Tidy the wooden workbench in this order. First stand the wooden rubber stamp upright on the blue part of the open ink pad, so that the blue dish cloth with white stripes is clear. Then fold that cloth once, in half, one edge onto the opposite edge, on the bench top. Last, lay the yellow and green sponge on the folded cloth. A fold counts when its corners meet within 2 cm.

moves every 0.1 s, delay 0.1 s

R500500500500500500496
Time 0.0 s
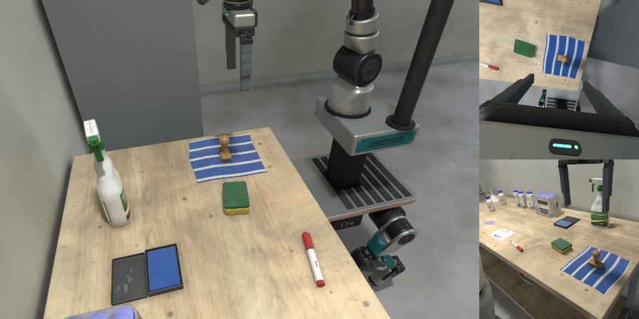C538 R496595457500600500474500597128e574517498

R499504501499498501500
R499510503498496504488
R498519506496493507500
R497526508494491509491
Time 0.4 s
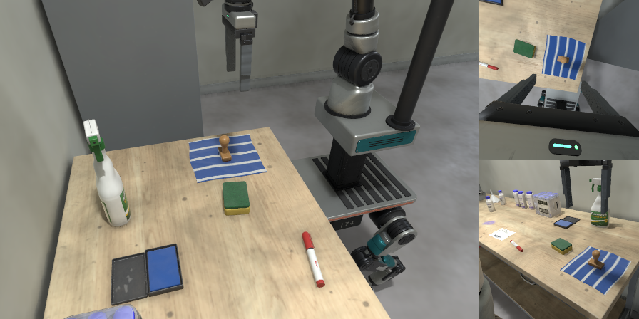C538 R496596457498600499472501596116e574517498

R496532510493488511500
R496537511492486513491
R496539511491484515500
R496540512491484515490
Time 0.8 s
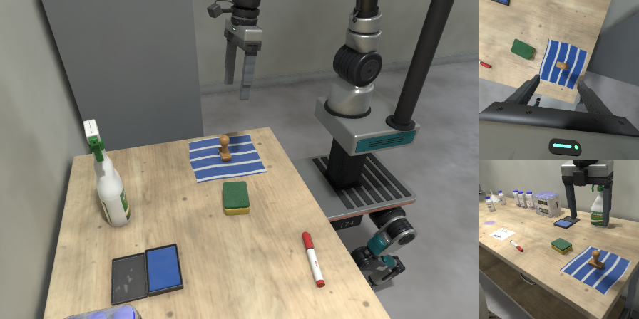C538 R495607460487599490459504591098e581516502

R495540511490484515500
R495541510491484515492
R494540509491485515500
R494539507491485515494
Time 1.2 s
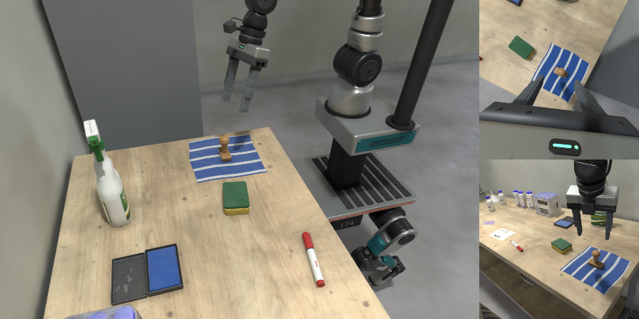C538 R493620463474593476442505582080e587515506

R493536505492486514500
R493533502493488513496
R493527499494490511500
R493522496495491509500
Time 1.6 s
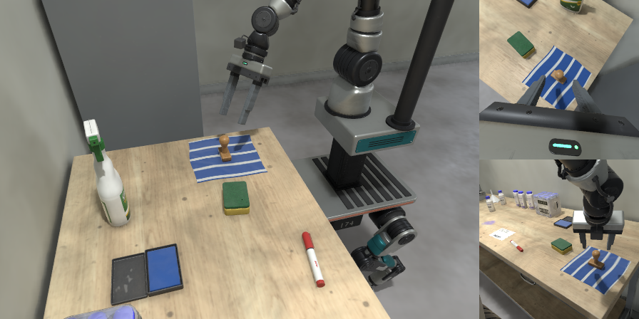C538 R491631464465586463430503572070e584515506

R493515496497494507500
hold
hold
hold
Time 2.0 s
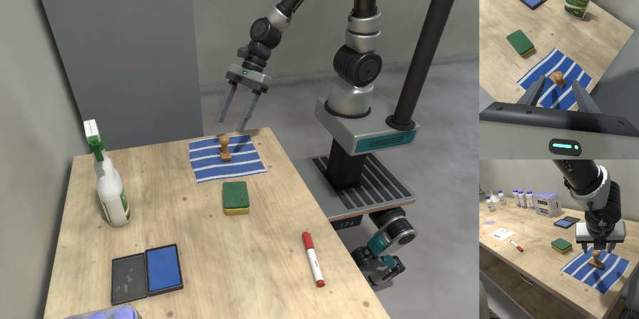C538 R489636464462582458426500567070e578516504

hold
hold
R497508496500499500496
R493515492500499500491
R489524487
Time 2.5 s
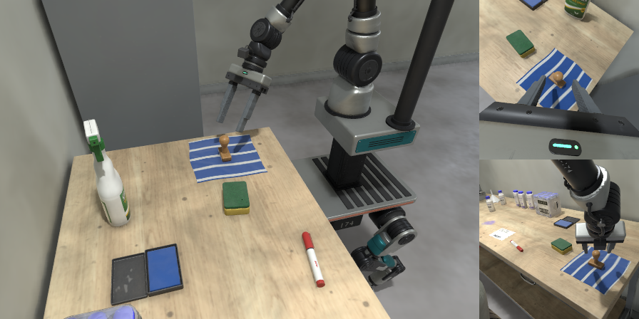C538 R489637463462582458426500567066e578516504

R487527485500500500497
R487527486
R488524488500500500494
R491518490
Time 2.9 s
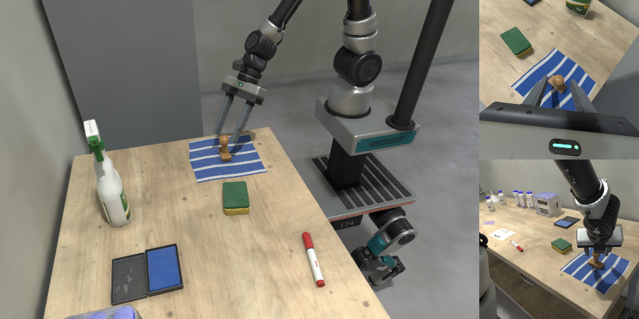C538 R485645459462582458425500566058e568518500

R494512494
hold
R499503499
hold
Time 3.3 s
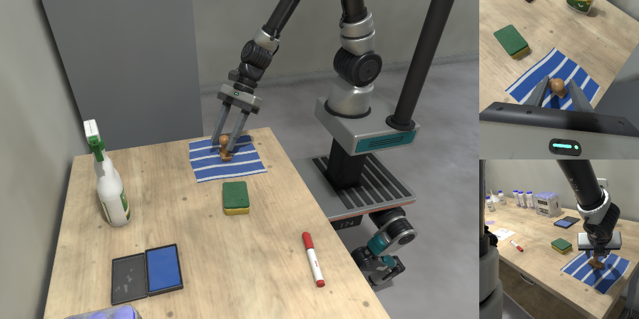C538 R483650457463582457425500566052e561520497

R500500499500500501460
R500500500500500501460
R500500500500500500460
R500500500500500500490
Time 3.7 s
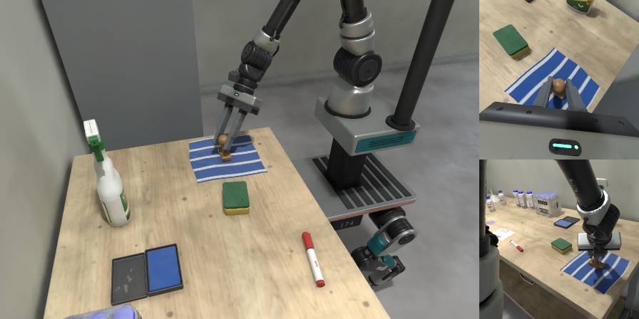C538 R483650456462582457425500566030e561521497

R500500500500500500490
R500500500500501500490
hold
hold
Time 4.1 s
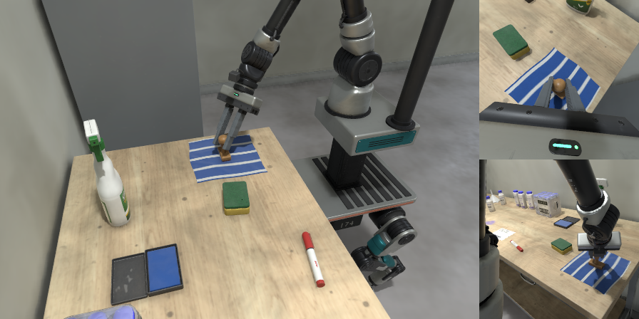C538 R483650456462582457425500566029e561521497

hold
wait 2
R500488500499499500500
R500475498
R498460492500499500500
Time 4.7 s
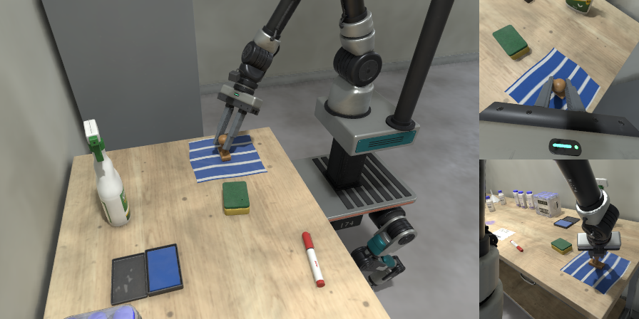C538 R483649456462582457425500567029e562520497

R496454483
R490459465501499500500
R485471450500499500500
R481484437500498500500
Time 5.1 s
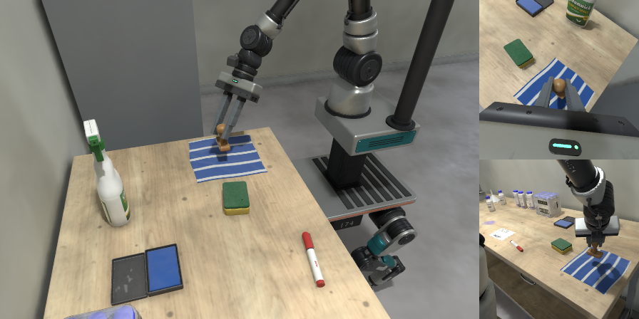C538 R482636452462582457425500566029e571518499

R480493430
R479497428
R479498427499499500500
R479499427e480518456
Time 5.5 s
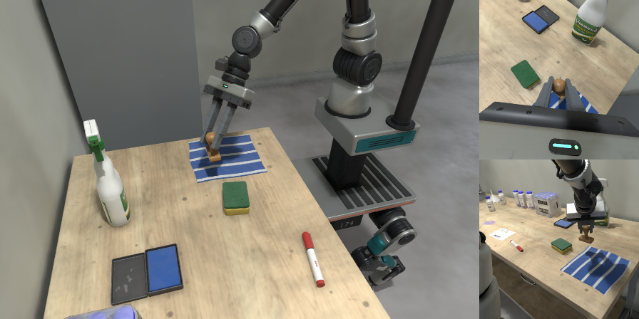C538 R475632431463582457424500564029e565520491

R479499427499498501500e482521453
R480499427
R480499427500498501500
R480499428
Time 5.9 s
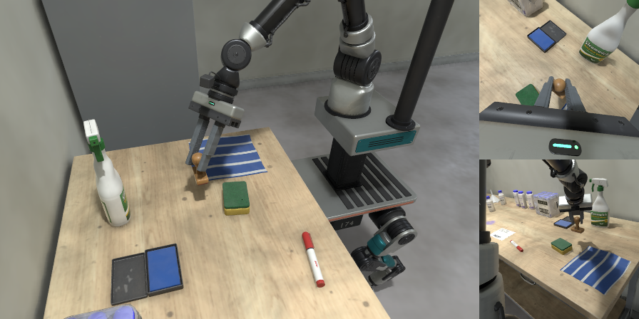C538 R469632408464582456422500563029e559527476

R479500427
R479500428499499501500
R480500428499498501500
R480501430
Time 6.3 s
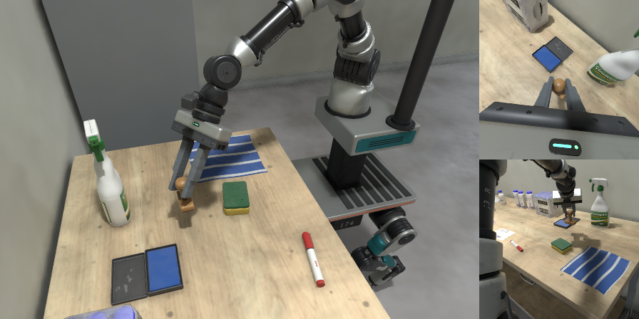C538 R462632385465582456422500562029e554537461

R481503433
R484510442499499500500
R487516451
R491522466499499501500
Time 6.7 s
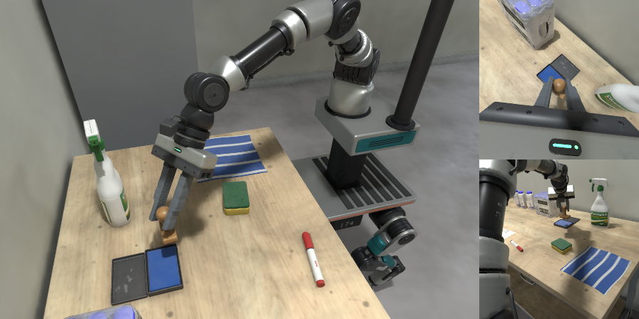C538 R456633363465582455421500561029e548553447

R493523478
R496517489500499501500
R498509495
hold
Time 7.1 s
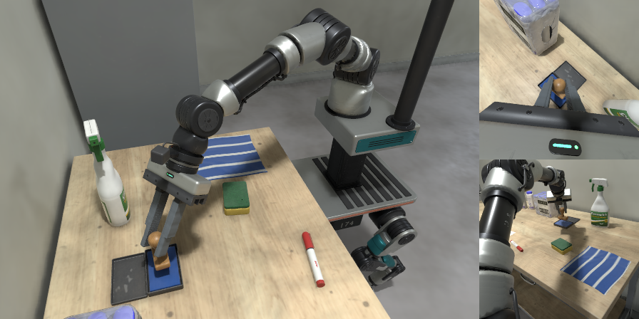C538 R453640354465582454420500560029e544563442

hold
hold
R502506500
R503512501
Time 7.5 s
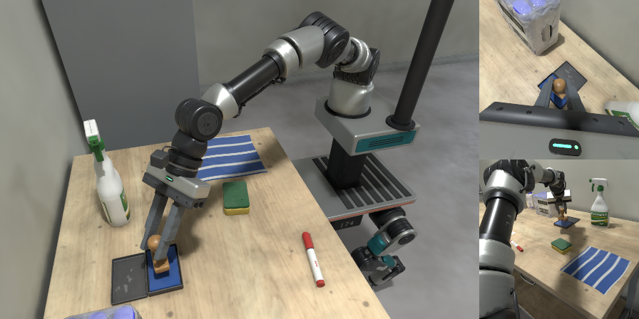C538 R453641354465582454420500560029e543564442

R503516501
R502514501
R501510500
hold
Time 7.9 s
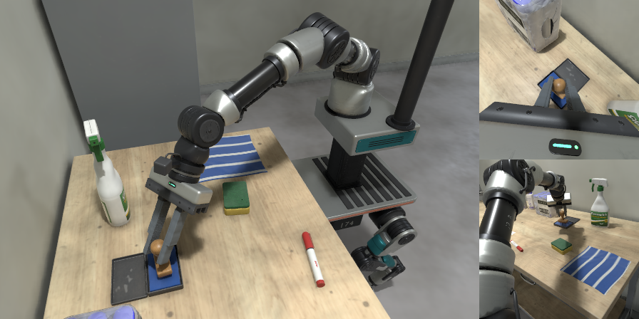C538 R454645354465582454420500560029e544565442

R500504500
R500502500499500500536
hold
hold
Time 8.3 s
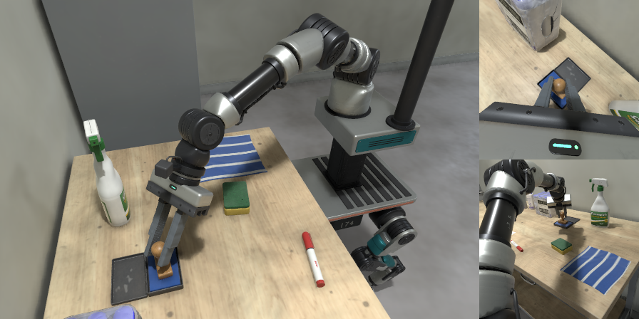C538 R454647354465582454420500560039e543565441

hold
hold
hold
R504491505501501499500
R508481512502503497500e512486501
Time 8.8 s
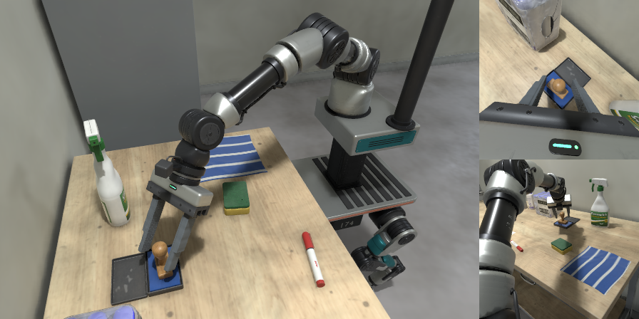C538 R454647354465582454420500560065e543565442

R513468521503506496500e519474504
R517461529504508494500
R518464543505509493500
R518473556505510493495
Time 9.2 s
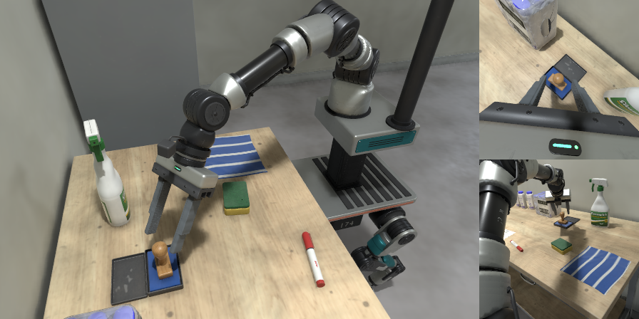C538 R458637361467585458424502565065e548558443

R516487566505510492500
R515498571505510492491
R513505574506510492500
R513508576506510492497
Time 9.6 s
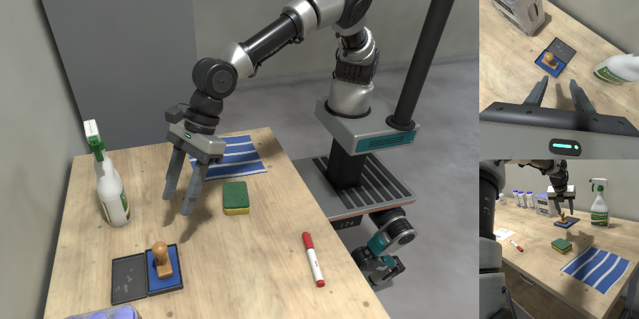C538 R463632381469589466431504573056e555545450

R513509576506510492500e511477523
R512509576506510491496e510480522
R512509575506511491500
R513509575506511491496
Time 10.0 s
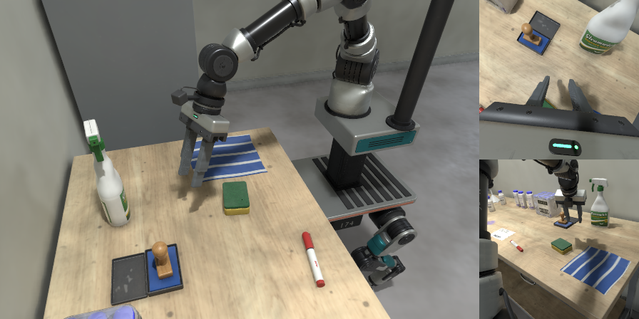C538 R467635405474593474440505580049e558536459

R513509575506511492500
R513509575505510492497
R513509574505510492500
R513508575505510492496
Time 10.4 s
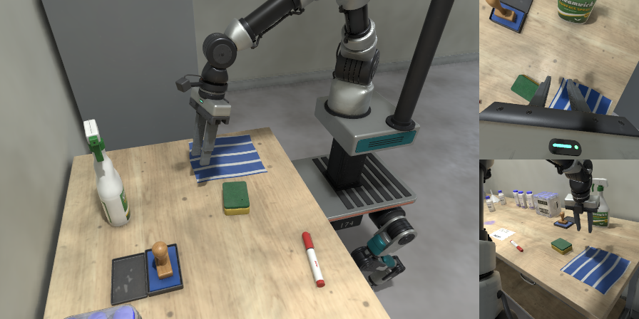C538 R471638428480596482451506587042e560531466

R513508574506510492500e501491516
R514508574506510492496e500493514
R513508574506510492500
R514509573506510491500
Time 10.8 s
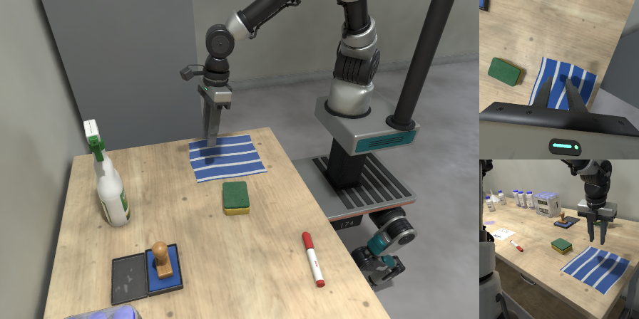C538 R475640452486599489461504592034e561527472

R513512570505510492500
R512518563505510492500
R509527548504509493500
R506534533504508494500
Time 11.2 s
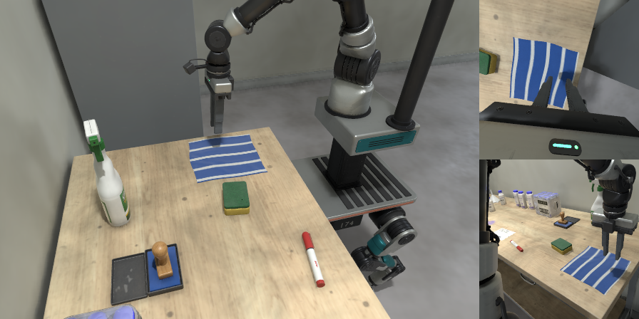C538 R479645474494600496472503596034e559526477

R504535517504506495500
R502531508503505497500
R501521503502503498500
hold
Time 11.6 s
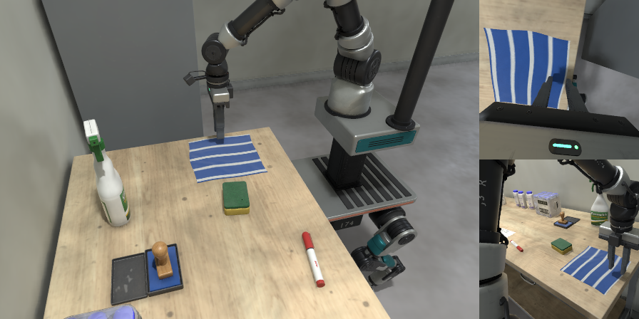C538 R481655480500600500479500598034e552531474

R500504500
hold
hold
hold
R500501500
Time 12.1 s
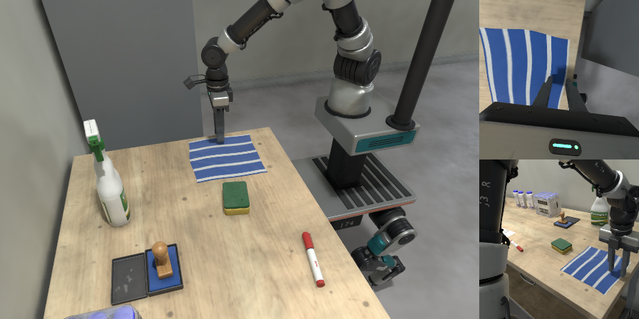C538 R481657480500600500479500598034e550532473

R501504499500499500500
R502506499
R502507499
R501507499500499500500e498504495
R501507499
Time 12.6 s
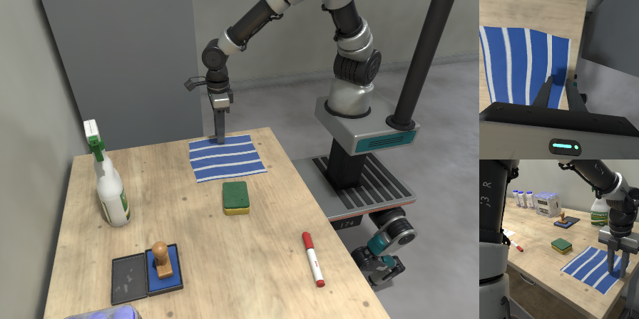C538 R481658480500600500479500598034e550532473

R500508499
R500508500
R500500500
hold
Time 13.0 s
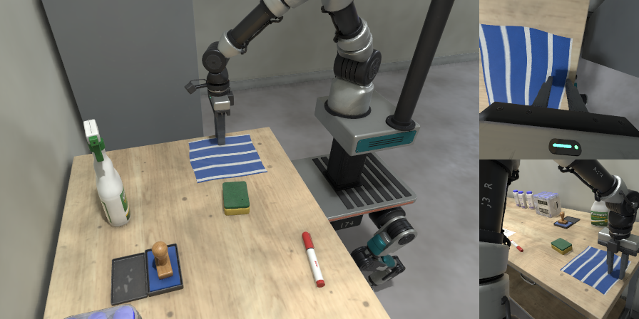C538 R481660480500600500478500598034e549533472

hold
hold
hold
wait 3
R500501501500500500493
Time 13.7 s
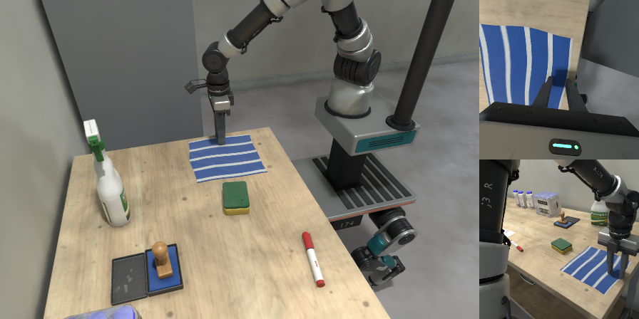C538 R481660480500600500478500598034e549533472

R500502500
R500502500500500500494
R500502499
R500502498500500500493
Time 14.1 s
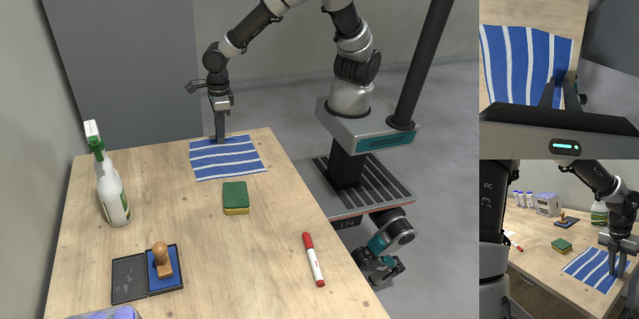C538 R481660480500600500478500598021e549533472

R500502497
R501502497500500500494
R501502497
R501502497500500500493
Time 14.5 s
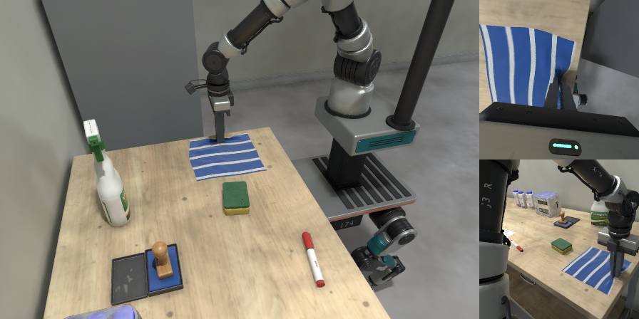C538 R481660479500600500478500598007e549533472

R501503497
R501502497
R501502497
hold
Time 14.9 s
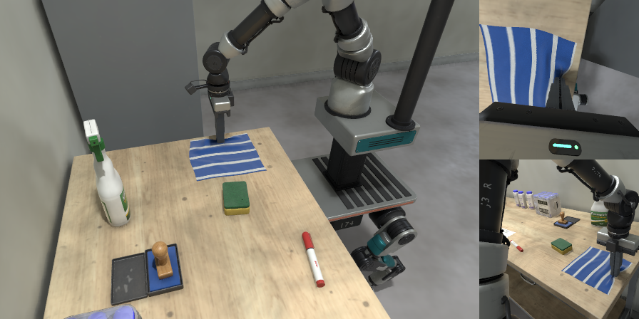C538 R481660479500600500478499598002e550533471

hold
hold
R502493494
R503484490
R503477484504500501500
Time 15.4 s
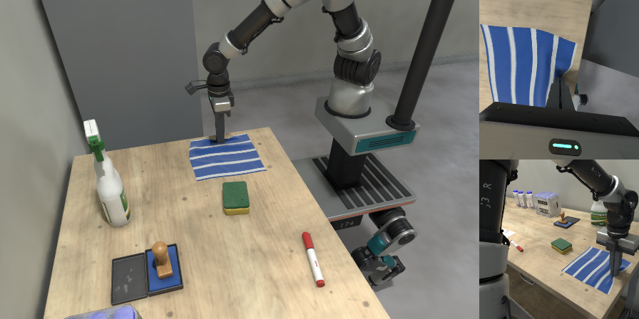C538 R482660478500600500478500598002e550533471

R504475482509500502500
R505481478515500503500
R505487477520500504500
R506493476523500505500
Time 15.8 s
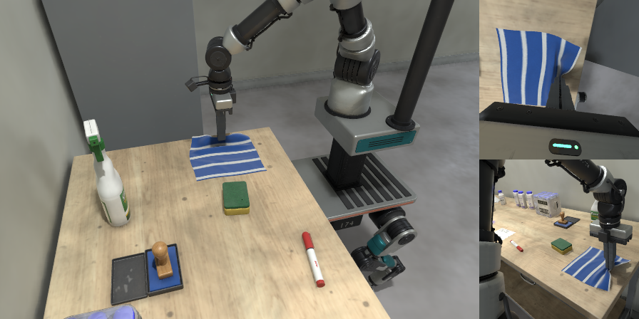C538 R483653472498600507478492597002e557531468

R505496475524500505500
R506498474524500506500
R506499473524500506500
R506500472524500506500
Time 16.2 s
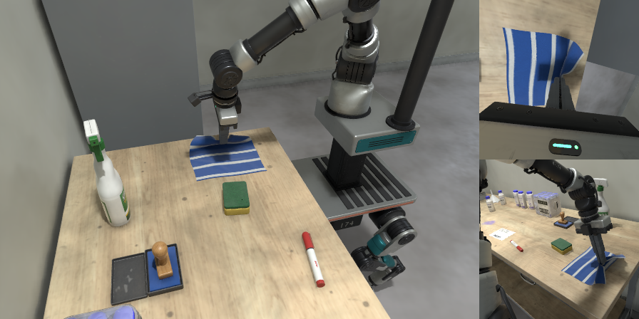C538 R485651465493595532479467592002e564538453

R506501471524500506500e522547450
R507503470522500505500
R507504469520500505500
R508506468516500504500
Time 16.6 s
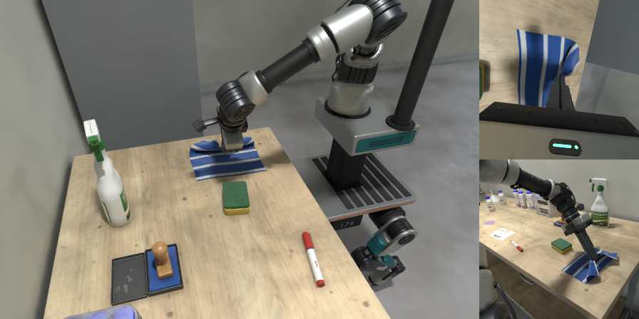C538 R487651456488583555482444581002e571552437

R508507468512500503500
R507507471508500502500
R505506477505500501500
R503504486
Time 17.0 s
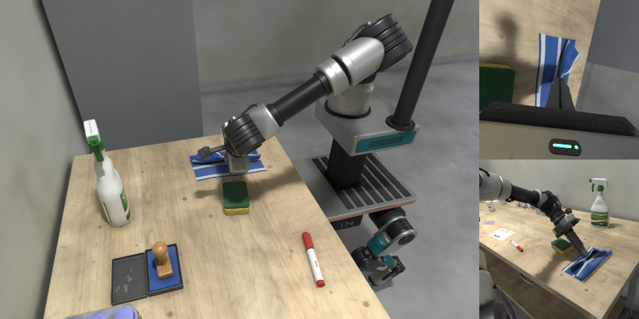C538 R489653445485573567484431571002e573564429

hold
R501501498501500500500
hold
hold
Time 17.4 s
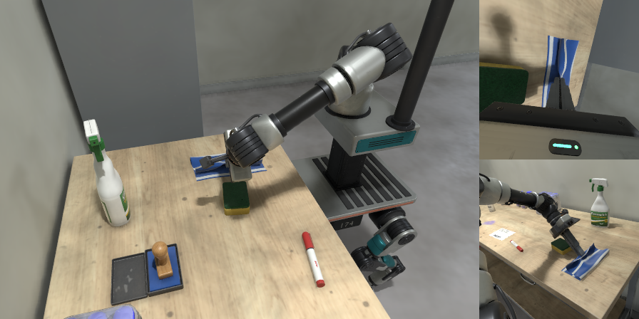C538 R490654442485571569485430569002e573567427

hold
hold
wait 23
R500502500500500500511
R500503500500500500523
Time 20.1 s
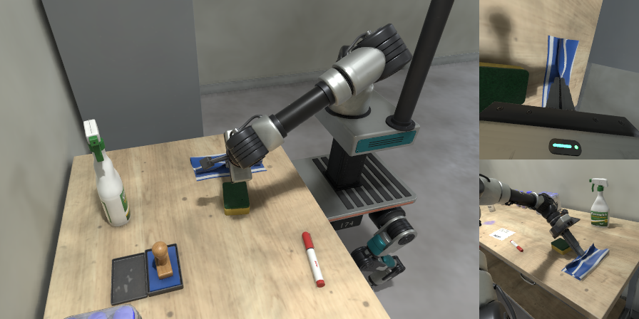C538 R490654442484571569485429569002e573567427

R500501498
R501498496
R502492492
R503488489500499500500
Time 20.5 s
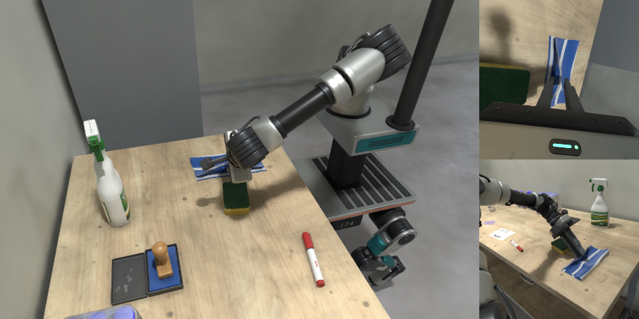C538 R490654441485571569485429569025e573567427

R502487488498495498500
R501488490497491495500
R500488491495486493500
R500487491494483491500
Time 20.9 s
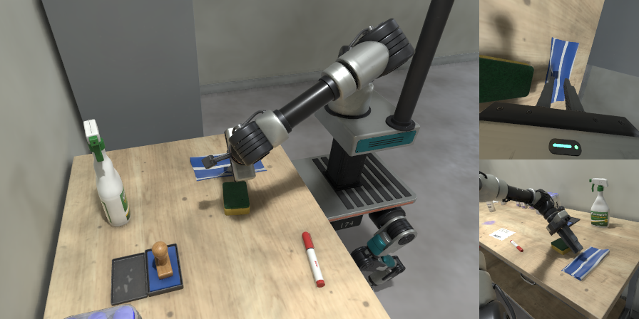C538 R491650438483572567479431569025e574565428

R500486490493481490500
R501486489492480489500
R501487488492479489500e506469520
R501488487492479489500e504471521
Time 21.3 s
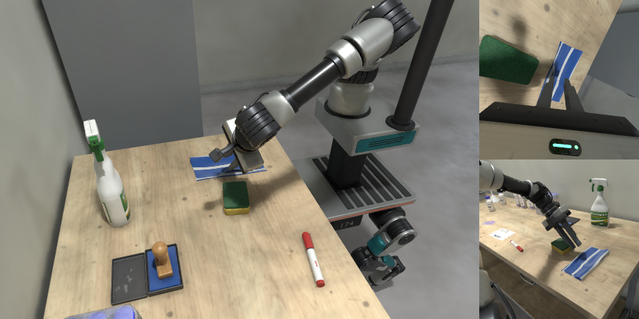C538 R491646435478580557457440568025e576555433

R501489485492479490500
R501490483492479490508
R501491482493479490500
R502492481493479489510
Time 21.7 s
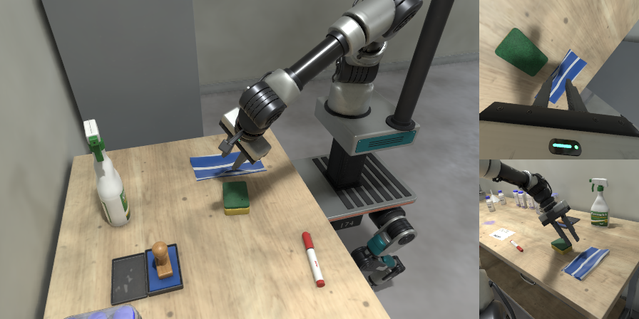C538 R491642430476587544436452560033e577546440

R502495480493479489500
R502496479492479489510
R502498479492479489500
R502499478492480489509
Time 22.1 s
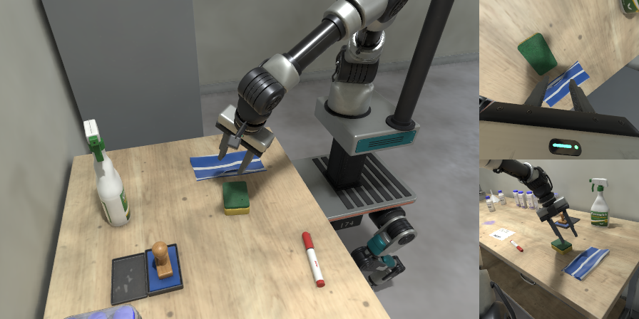C538 R492641423478592531418465546053e574540446

R502501478492480489500
R502502478492479490510
R503503479492479490500
R503505480492479490510
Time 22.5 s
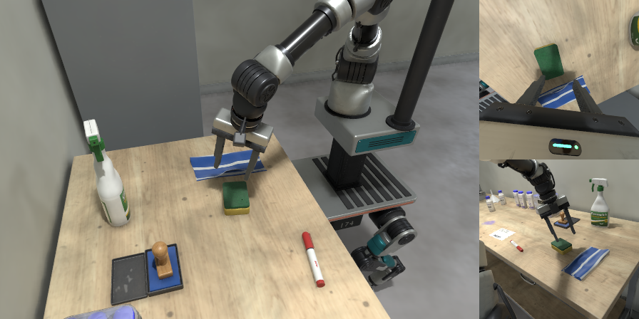C538 R492641416483597519406479528072e570538451

R503507481492480489500
R503509483492481489507
R503511487493482490500
R503512491493484492504
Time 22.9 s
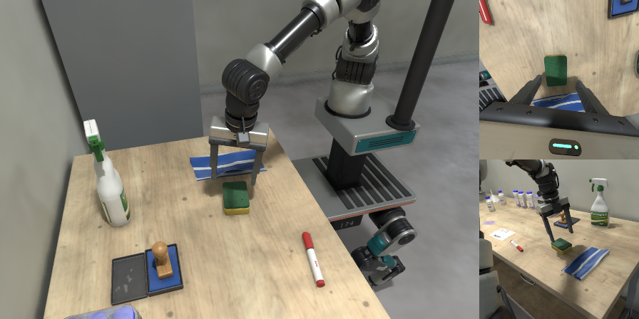C538 R493643411491599509401490510089e564537454

R502511495494486493500
R502509497495489495500
R501506499497493496500
hold
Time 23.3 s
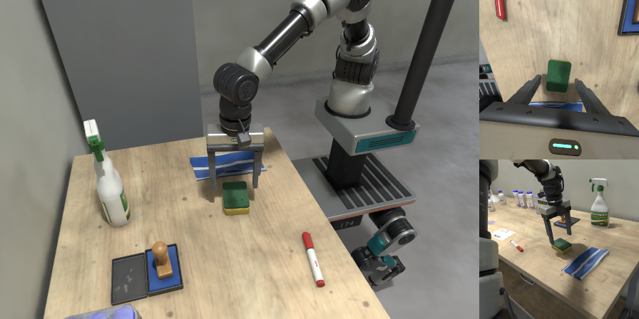C538 R494647409499600501400499493093e559538456

hold
hold
hold
R500512500
R501523500500501500492e498508491
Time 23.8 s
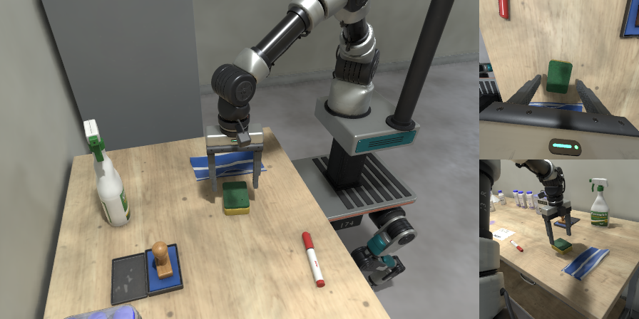C538 R494647409500600500400500491093e557538457

R501530500
R501529500500501500497
R500521500
R500514500500500500490
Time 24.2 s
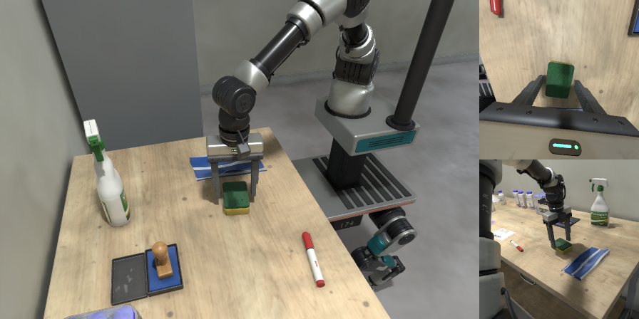C538 R494655409500600500400500492082e556541454

R500508500
R500504500500500501478
R500503500
R500503500
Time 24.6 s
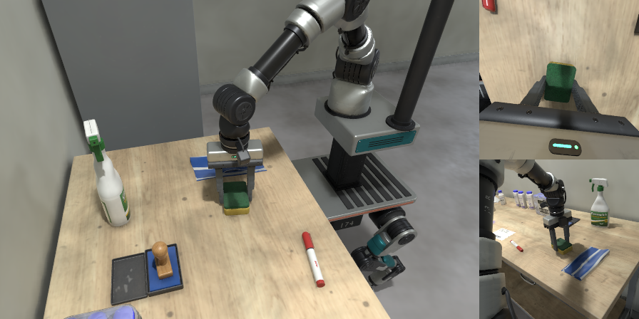C538 R494658409500600500400500492053e555542453

hold
hold
hold
R500497500500504500500
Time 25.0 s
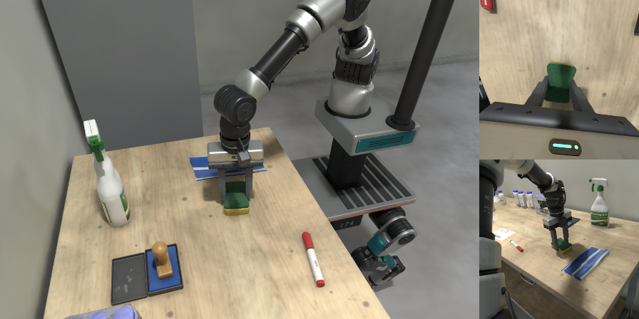C538 R494659409500600500400500492051e556542453

R500491500500508500500
R500484501500514500500
R500477502500518500500
R500474505500522500500
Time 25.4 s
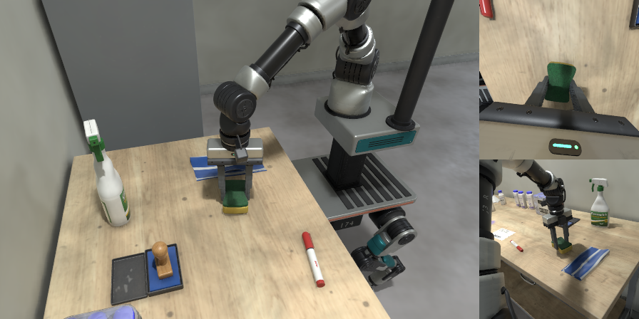C538 R494656409500600500400500501051e556541453

R498473510500524500500
R497478517500525499500
R496482523500525499500
R496490528500525500500
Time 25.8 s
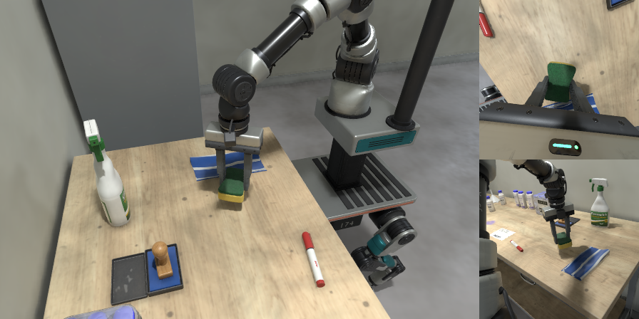C538 R494648412500600500404500527051e559538456

R496494530500525500500
R496499531500525500500e506493506
R495500531500526500500
R495501531501526500500
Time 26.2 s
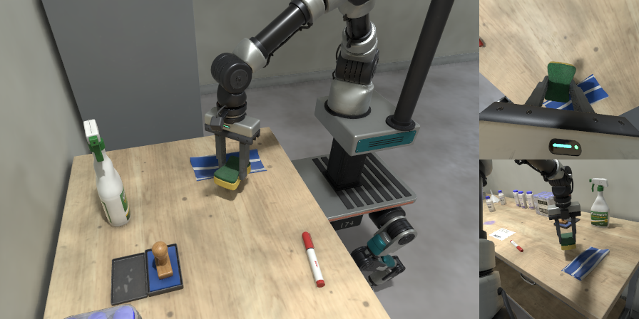C538 R492646422500600500415500553051e561535459

R496501531501526500500
R496501531501525500500
R495501531500525500500
R495502532500525500500
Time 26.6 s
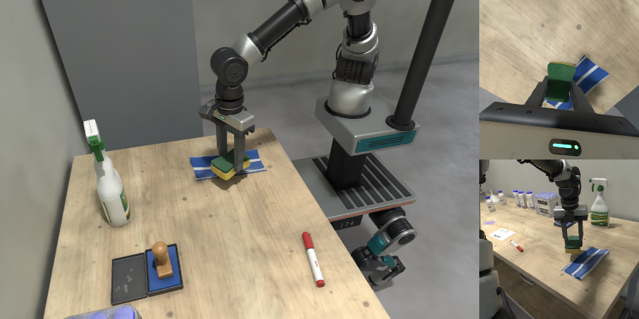C538 R491646432500600500433500575051e562533461

R495503532500525500500
R496505530500525500500
R496508527500524500500
R496511522500522500500
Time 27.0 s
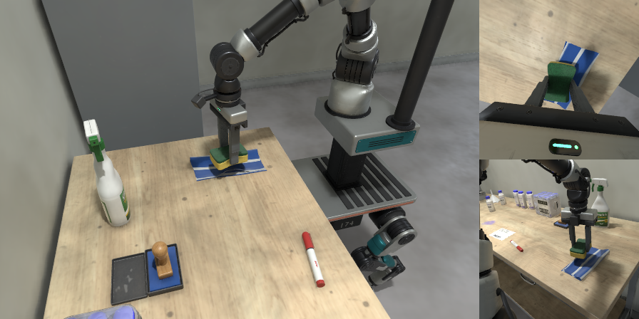C538 R489647441500600500456500590051e562532463

R497514516500519500500
R498514511501515500500
R499513506500512500500
R500509502
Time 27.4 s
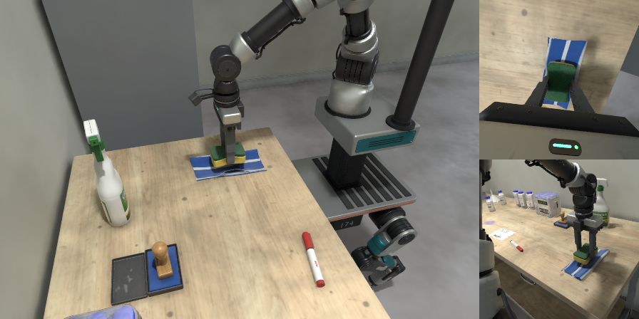C538 R489651447500600500476500597051e561532463

R500505501500504500500
hold
hold
hold
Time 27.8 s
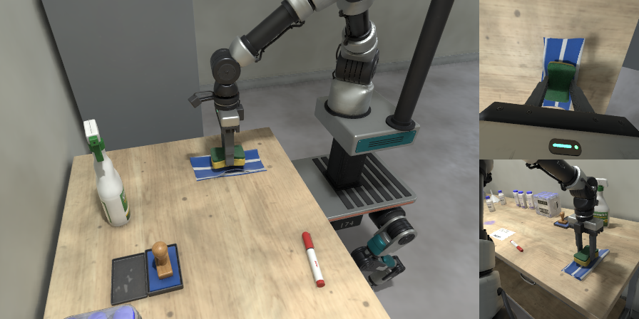C538 R489653447500600500481500598051e560533462

R500504499
R500509499
R500512499
R500512499
R501509500
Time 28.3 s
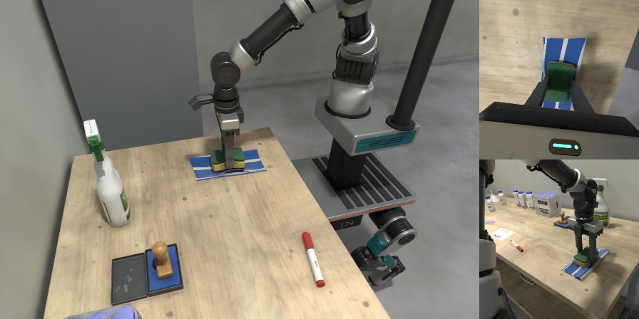C538 R488656447500600500481500598051e560534461

R501507500500500500529e500504495
hold
hold
hold
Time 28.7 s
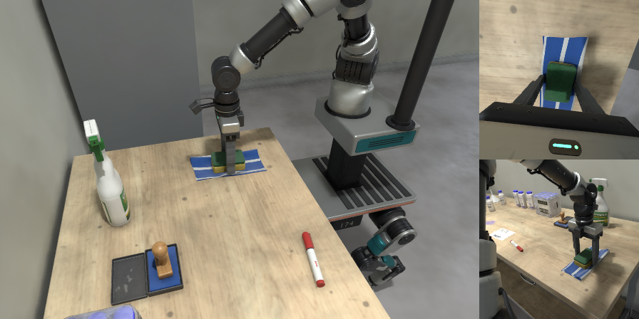C538 R489658447500600500481500598080e559535459

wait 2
R499491500
R499481500
R499467500
R500458501500500500508
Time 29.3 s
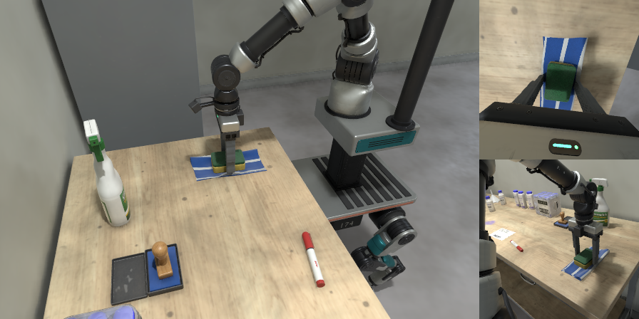C538 R489656447500600500481500598080e560535460

R500451501
R500448500500500500507
R500451500
R500455500500500500504
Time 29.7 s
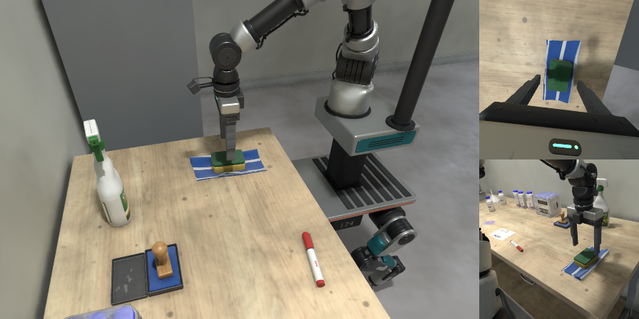C538 R489642447500600500481500598096e565530465

R500462500
R500468500e507494507
R500480501
R500489500
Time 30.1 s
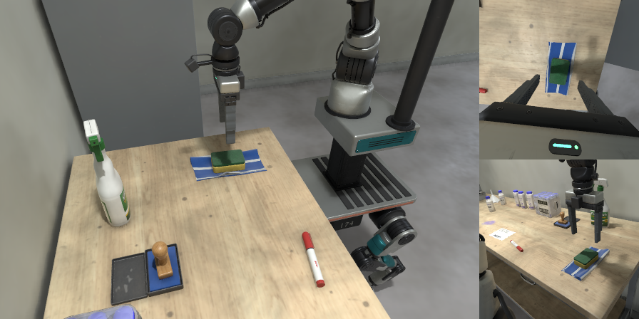C538 R488628447500600500481500598100e568526470

hold
hold
hold
hold
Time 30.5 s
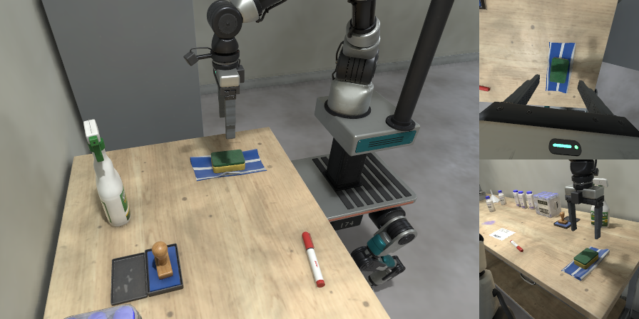C538 R488626447500600500481500598100e569526470

hold
hold
hold
hold
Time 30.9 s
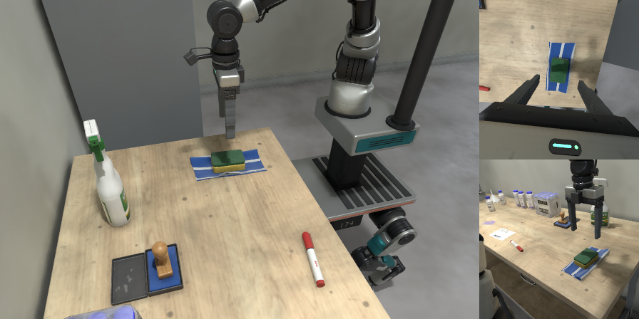C538 R488626447500600500481500598100e569526470

hold
hold
hold
hold
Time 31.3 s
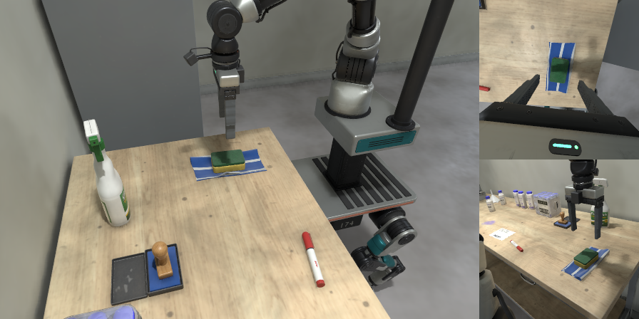C538 R488626447500600500481500598100e569526470

done
